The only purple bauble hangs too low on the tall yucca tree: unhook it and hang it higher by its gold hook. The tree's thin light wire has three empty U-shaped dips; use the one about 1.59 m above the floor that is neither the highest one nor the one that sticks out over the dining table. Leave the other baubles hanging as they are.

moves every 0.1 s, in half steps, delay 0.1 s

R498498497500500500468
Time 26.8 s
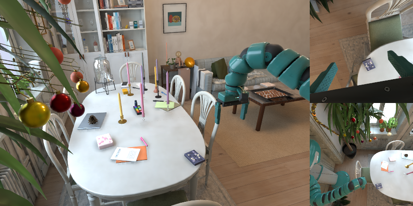C525 R575604426500600500403500476110e610547384

R487498492498502504500
R471498486492508510500
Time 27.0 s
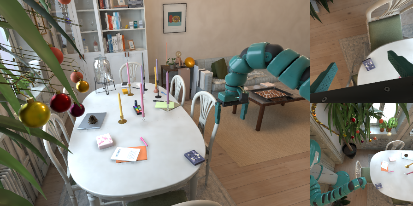C525 R575604426500600500403500477110e610547384

R449496479488514518500
R433496473483518524500
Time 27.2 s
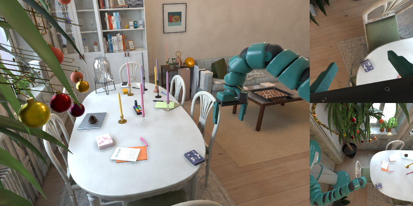C525 R571604424495600496402494480103e610548385

R428494470481520528500
R425490469479520529500
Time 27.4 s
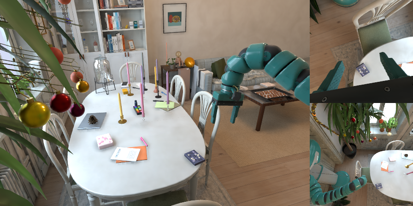C525 R562604421483598489402482490078e609550387

R425488469478520528500
R424486467477520526500
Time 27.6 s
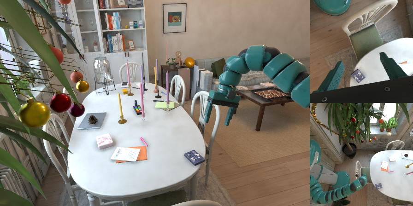C525 R557603419475596485404474496078e609552388

R425484469477520526500
R425482469478518528500
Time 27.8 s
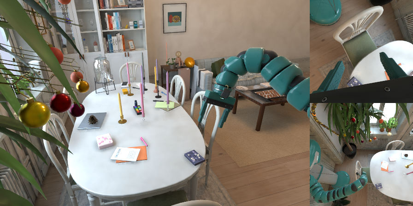C525 R549602416465591479406466506078e607555390

R425480469477518526500
R425478469477520526500
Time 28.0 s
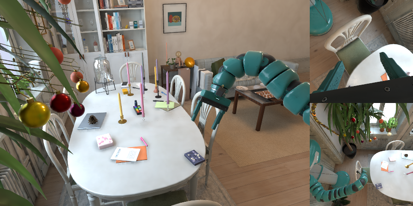C525 R540599412453584473412456517078e606560391

R425480469474520525500
R427478468474518525500
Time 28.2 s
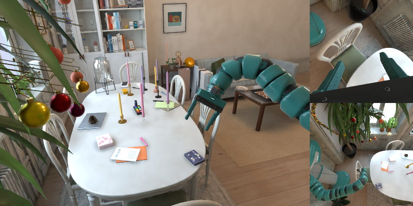C525 R534598410446579470416452525078e605562391

R426476471474518525500
R425476469474518525500e499508491
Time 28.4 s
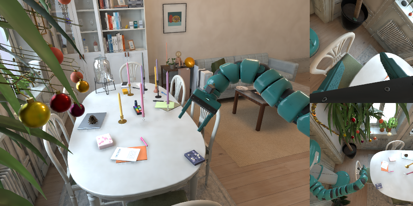C525 R526595407437571467422448535078e603566391

R426476471474518525500e495516489
R432474472474520525500e486542483
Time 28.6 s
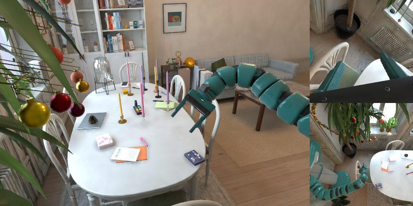C525 R519593404429561465430445545078e602568390

R427472472474518525500e464572479
R427472475474518525500e450584474
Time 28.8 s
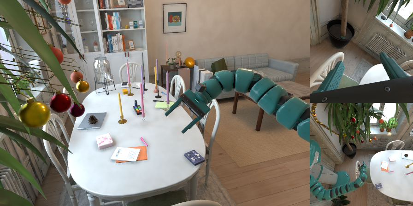C525 R510589401421549464440444557078e599574388

R426472474474518525500e438588467
R429474474473518524500e432586462
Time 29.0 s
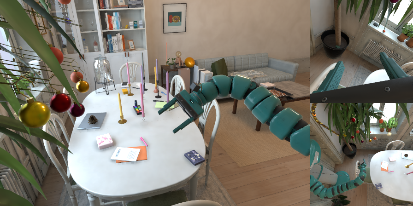C525 R502587399415538465448445566078e592583384

R430472476473518524500e429580457
R429472474474518525500e430570451
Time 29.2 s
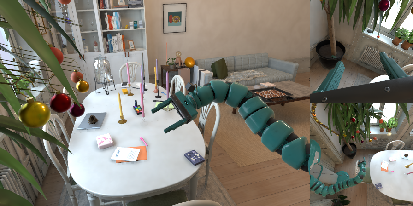C525 R497584397411531466455448572078e589587382

R429474474472518527500e434564446
R431474475471518525500e436558442
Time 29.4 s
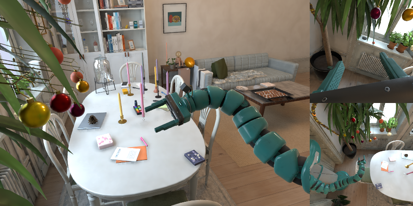C525 R488581394406516470466453582078e578597375

R432472476473518524500e439546443
R431472475473518524500e435546438
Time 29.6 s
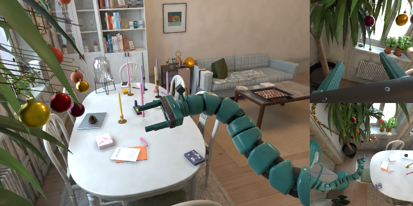C525 R483579393404508474473458586078e575600372

R433472473473518524500e437542434
R434474475473518524500e442538431
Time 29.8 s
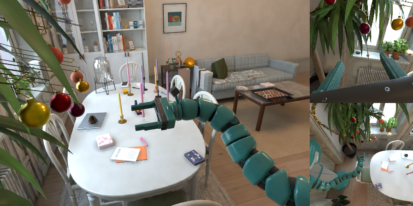C525 R476576390402498479481465592078e569604366

R437470476473520524500e439534430
R436470474473520524500
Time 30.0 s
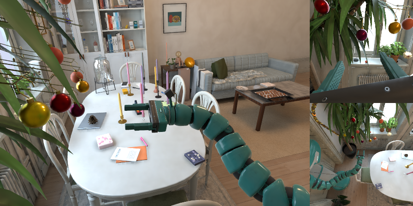C525 R470573388402488486489473596078e563608360

R436472471473520524500
R440474476473520524500e448520429
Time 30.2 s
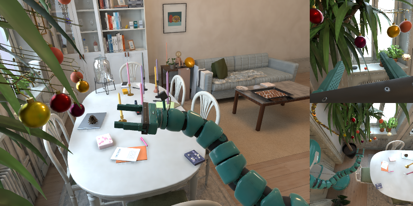C525 R464571386402480494497482598078e557610353

R448476478476518521500e455516439
R459480482483514517500e466510455
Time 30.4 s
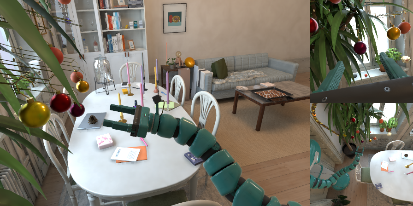C525 R457568383404472502504492600078e552612346

R476486487488510511500
hold
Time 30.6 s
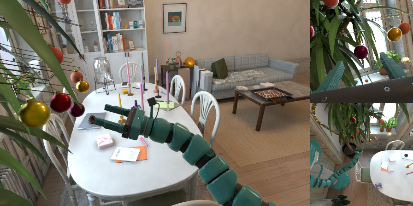C525 R454566382406467508509499600078e548613341

hold
R499498498
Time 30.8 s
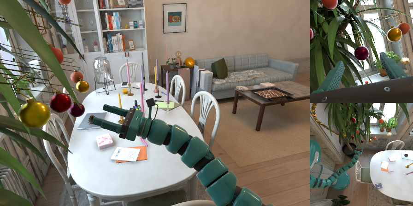C525 R453566382406466510510500600078e547613339

hold
R496498498
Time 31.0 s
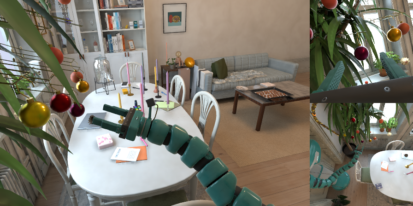C525 R453566382406466510510500599078e547613339

R486498497
R472498498
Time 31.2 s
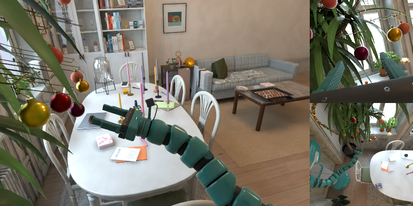C525 R452566382406466509510500599078e547613339

R454494500
R444490500
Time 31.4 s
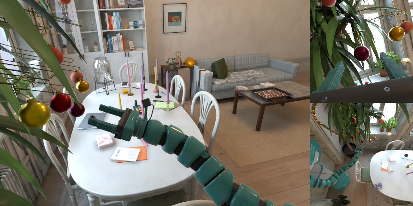C525 R449566382407466510510500599078e546612341

R438488499
R442482501
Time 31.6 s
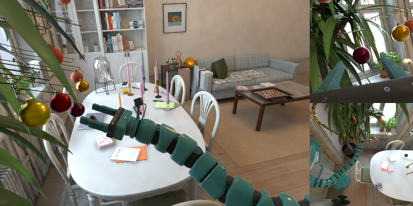C525 R443565382407466509510500600078e544610344

R449480504
R458482502
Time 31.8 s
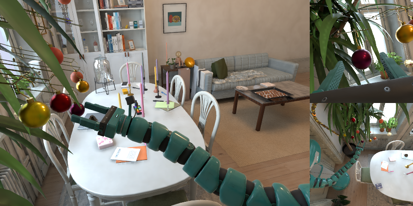C525 R437563383407466509510500600078e541607348

R467486501
R477490502
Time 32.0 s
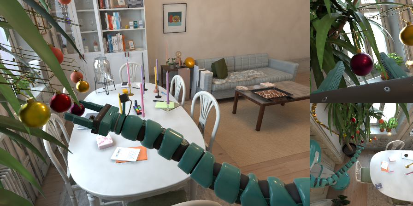C525 R432562383406466509510500600078e537603351

R487490499
hold
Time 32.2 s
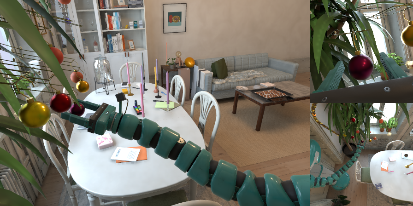C525 R430561384406466509510500599078e536603351

hold
hold
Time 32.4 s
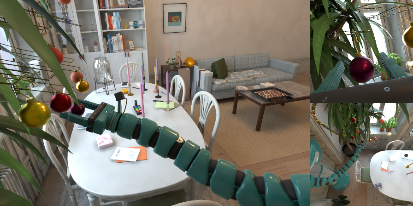C525 R430561384406466510510500599078e536602352

hold
hold
R501498494
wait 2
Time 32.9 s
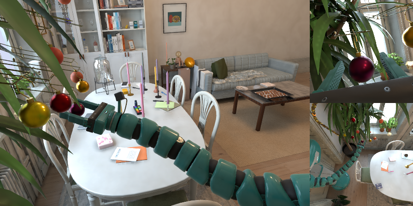C525 R430561383406466510510500599078e536602351

R502498496500500500463
hold
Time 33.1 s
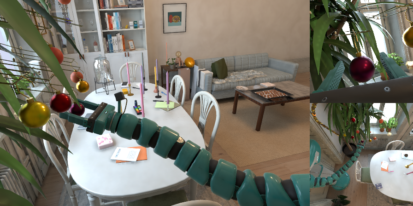C525 R430561383406466510510500599078e536602351

hold
hold
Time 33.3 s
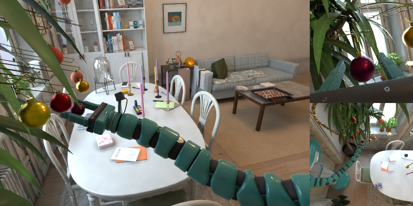C525 R430561383406466510510500599051e536602351

hold
hold
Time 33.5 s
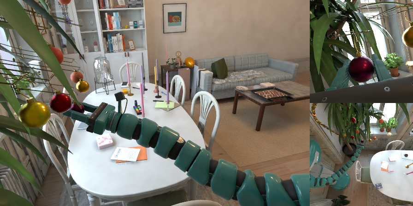C525 R430561383406466510510500599045e536602351

hold
R499492496
R499484496
R501478497
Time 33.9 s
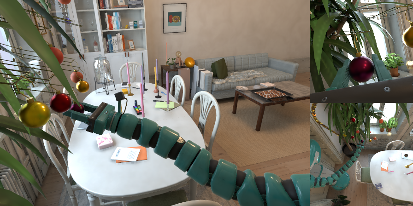C525 R430560383406466510510500599045e536602351

R502474499
R496476498
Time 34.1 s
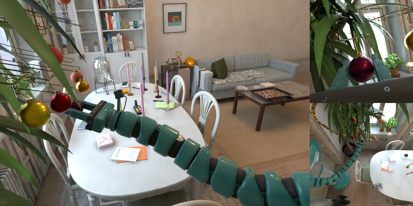C525 R430558383406466510510500599045e536600352

R488480494
R482486491
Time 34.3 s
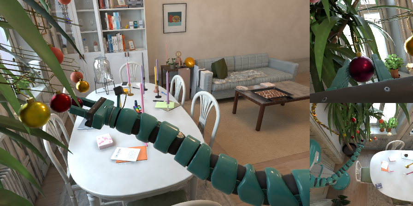C525 R430555383406466510510500599045e536597352

R477490492
R478500493
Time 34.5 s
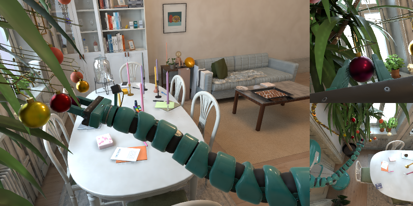C525 R427554382406466509510500600045e533595352

R480512492
R487526495
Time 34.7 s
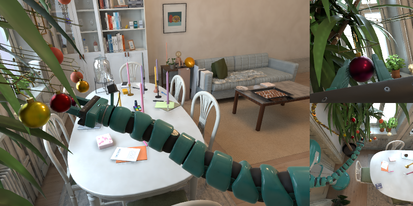C525 R425554382406466509510500600045e532595352

R495536496
R506540498
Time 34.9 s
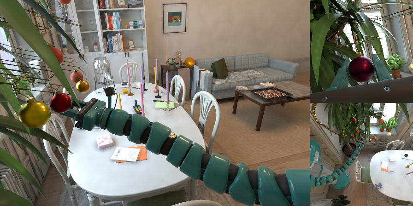C525 R423557381406466510510500599045e530597351

R516540501
R529534504
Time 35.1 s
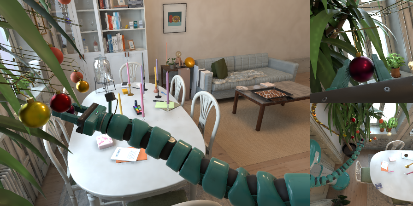C525 R424561382406466510510500599045e531601350

R543524506
R558508511
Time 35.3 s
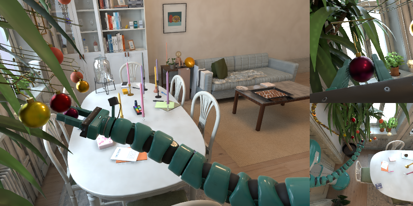C525 R426565382406466510511500599045e532605350

R572492516
R578480524e541520506
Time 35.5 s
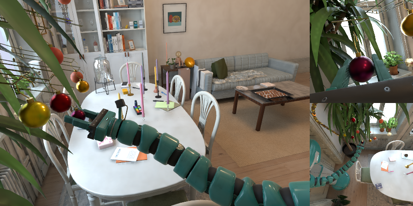C525 R432566384406466510511500599045e536608350

R577456534e535506519
R556436539
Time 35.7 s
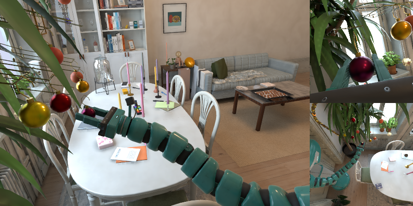C525 R440565386406467510511501599045e541610350

R530416543
R508404543
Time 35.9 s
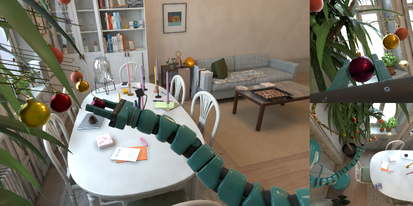C525 R446559391406466510511500599045e543608353

R502400542
R502398538
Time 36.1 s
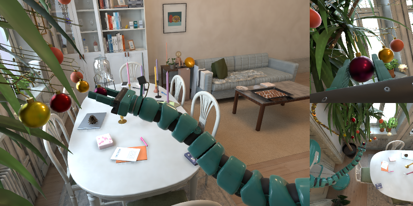C525 R447549395407466510510500599045e544600359

R501396533
R499400523
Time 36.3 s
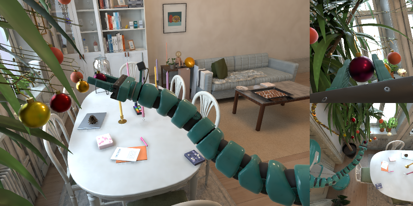C525 R447539400407466509510500600045e545591365

R497410514
R496428505
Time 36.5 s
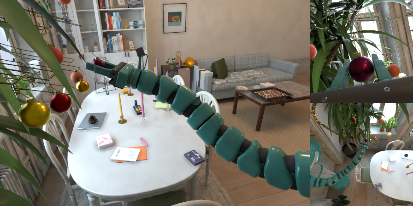C525 R446527403406466509510500600045e545577371

R498446501
R499470498
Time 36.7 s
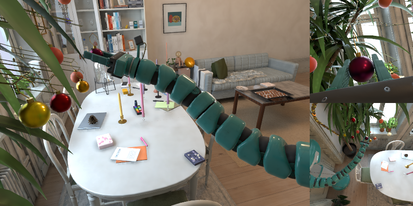C525 R446521404406466509510500600045e545573371

R501486497
hold
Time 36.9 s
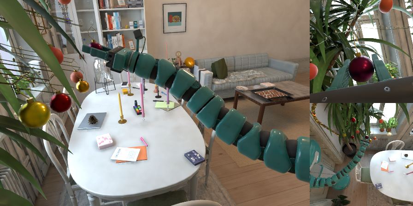C525 R446518404406466510510500599045e545570372

hold
hold
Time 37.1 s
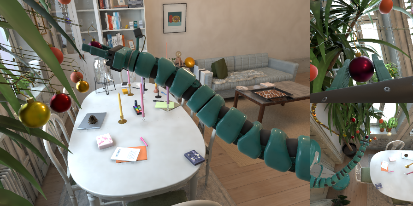C525 R446518404406466510510500599045e546570372

hold
R497498495
R483500493
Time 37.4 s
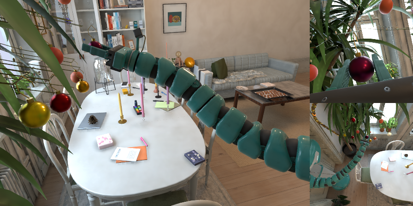C525 R446518404406466510510500599045e546570372

R463504489
R445506484
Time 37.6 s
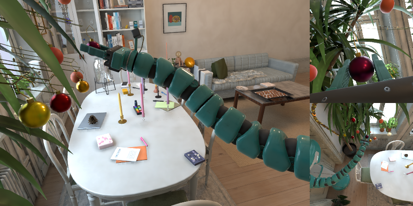C525 R444518404406466510510500599045e544569372

R435504479
R435500479
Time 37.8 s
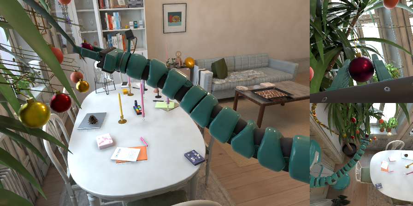C525 R438518402407466509510500600045e540568371

R441492482
R459474487
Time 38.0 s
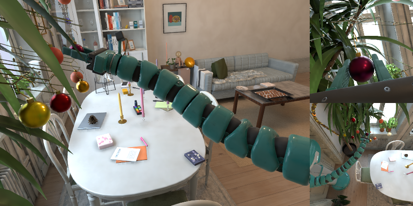C525 R431519401407466509510500600045e535566368

R474466491
R489458495
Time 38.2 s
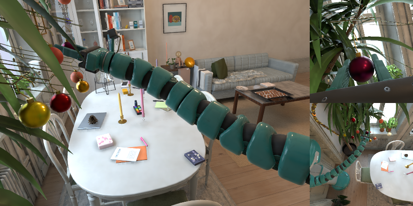C525 R427516400407466509510500600045e531562366

R497456495
R508462497
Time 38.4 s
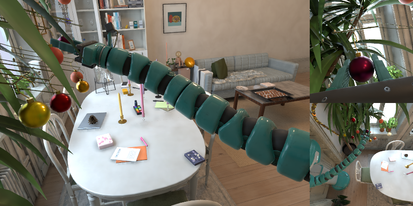C525 R426511399407466510510500599045e529554365

R516470499
R524482503
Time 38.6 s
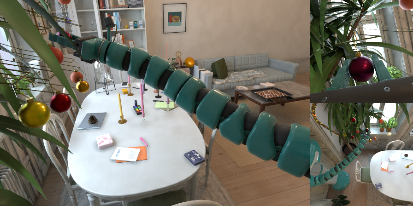C525 R427508399406466510510500599045e530553365

R527492503
R527504503
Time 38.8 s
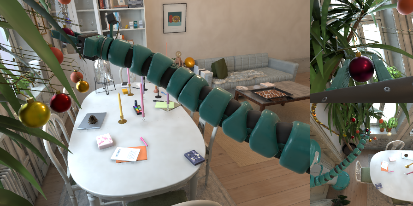C525 R429507400406466510511500599045e532552366

R523512501
R513520498
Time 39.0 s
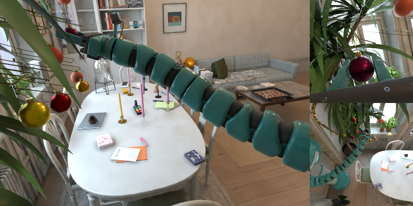C525 R432508401406466510511500599045e535554368

R506524498
R501524494
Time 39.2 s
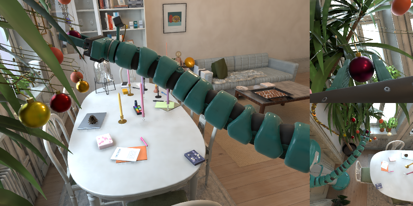C525 R432510401406466510510500599045e536556369

R501518497
R501508497
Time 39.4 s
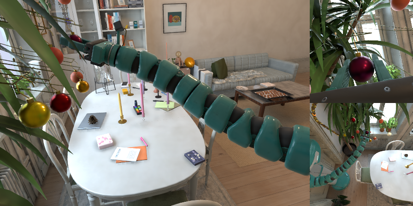C525 R432513401406466510510500599045e536559369

hold
hold
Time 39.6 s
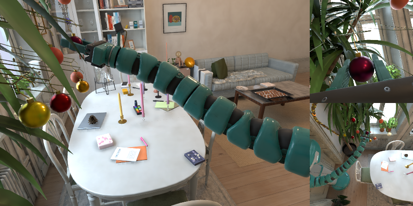C525 R432513401406466510510500599045e536560369

R501500494500500500527
hold
hold
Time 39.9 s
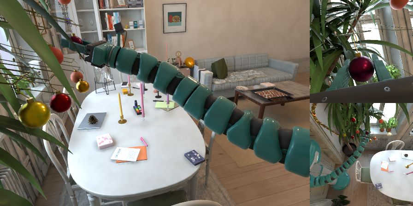C525 R433513401407466510510500599045e536560369

hold
hold
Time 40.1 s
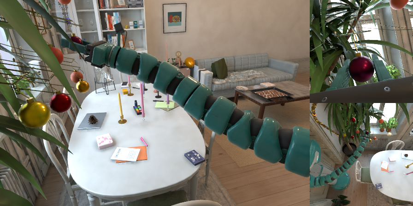C525 R433513401407466510510500599045e536560369

hold
hold
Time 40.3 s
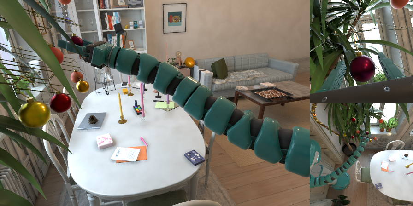C525 R432514401406466510510500599072e536560369

hold
R508502497
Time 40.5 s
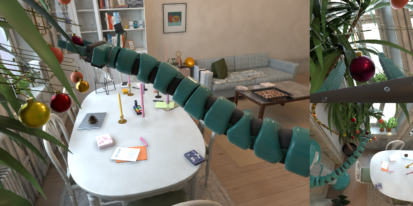C525 R432514401406466510510500599072e536560369

R518506495
R535512495
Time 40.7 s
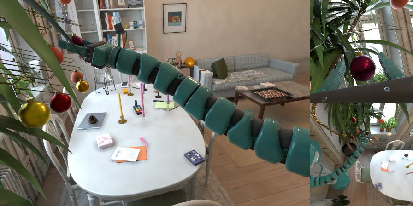C525 R433514401406466510511500599072e536560369

R550518492
R565524492e555544506
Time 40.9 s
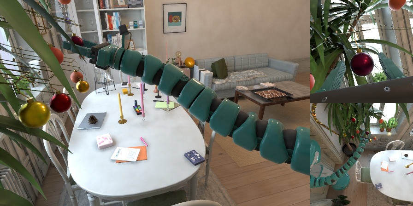C525 R437515400407466510511500599072e539562369

R577528488
R579526487
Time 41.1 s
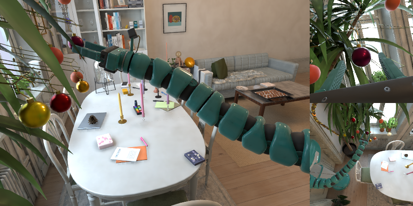C525 R444518400407466511511500599072e545566370

R574526488e556548486
R560520488e533546487
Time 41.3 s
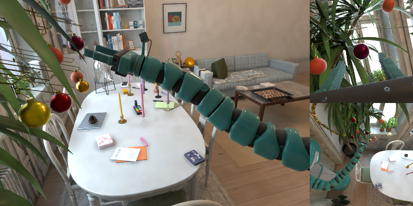C525 R452521399407466511511501599072e553570369

R543514492e515540487
R523510494e505528489
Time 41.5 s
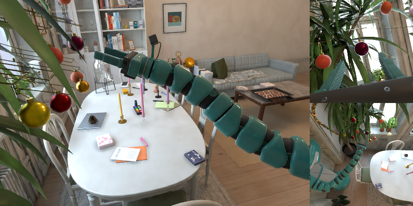C525 R459523398407466511511500599072e557575367

Re500512500
R501500497
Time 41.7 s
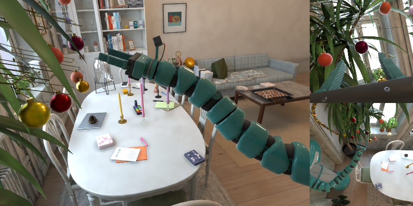C525 R461524398407466511511500599072e558578365

hold
hold
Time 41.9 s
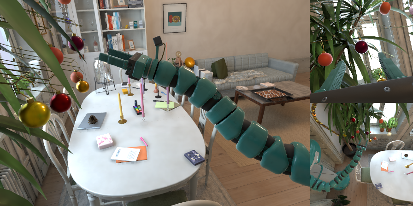C525 R461524398407466510511500599072e558578366

R499500496
hold
R498500497
R498500497
hold
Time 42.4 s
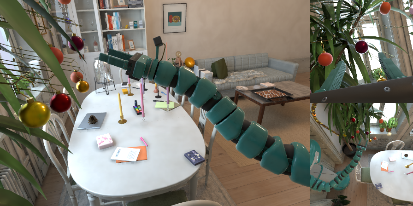C525 R461524398407466510510500599072e558578366

R499500496
hold
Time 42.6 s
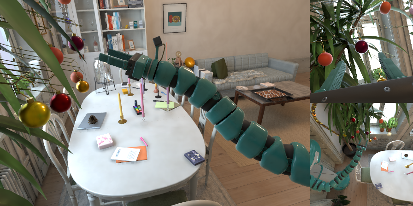C525 R461524398407466510510500599072e558578366

hold
hold
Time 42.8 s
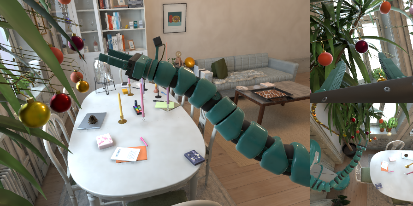C525 R461524398407466510510500599072e558578366

hold
hold
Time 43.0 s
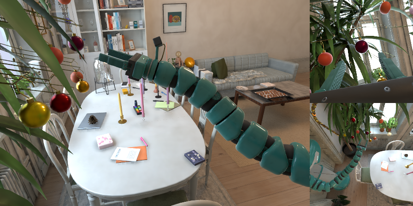C525 R461524398407466510510500599072e558578366

hold
hold
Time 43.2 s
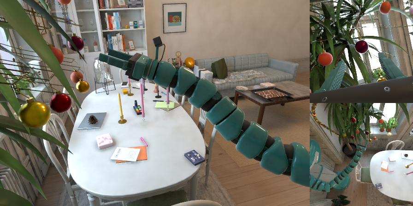C525 R461524398407466510510500599072e558578366

done
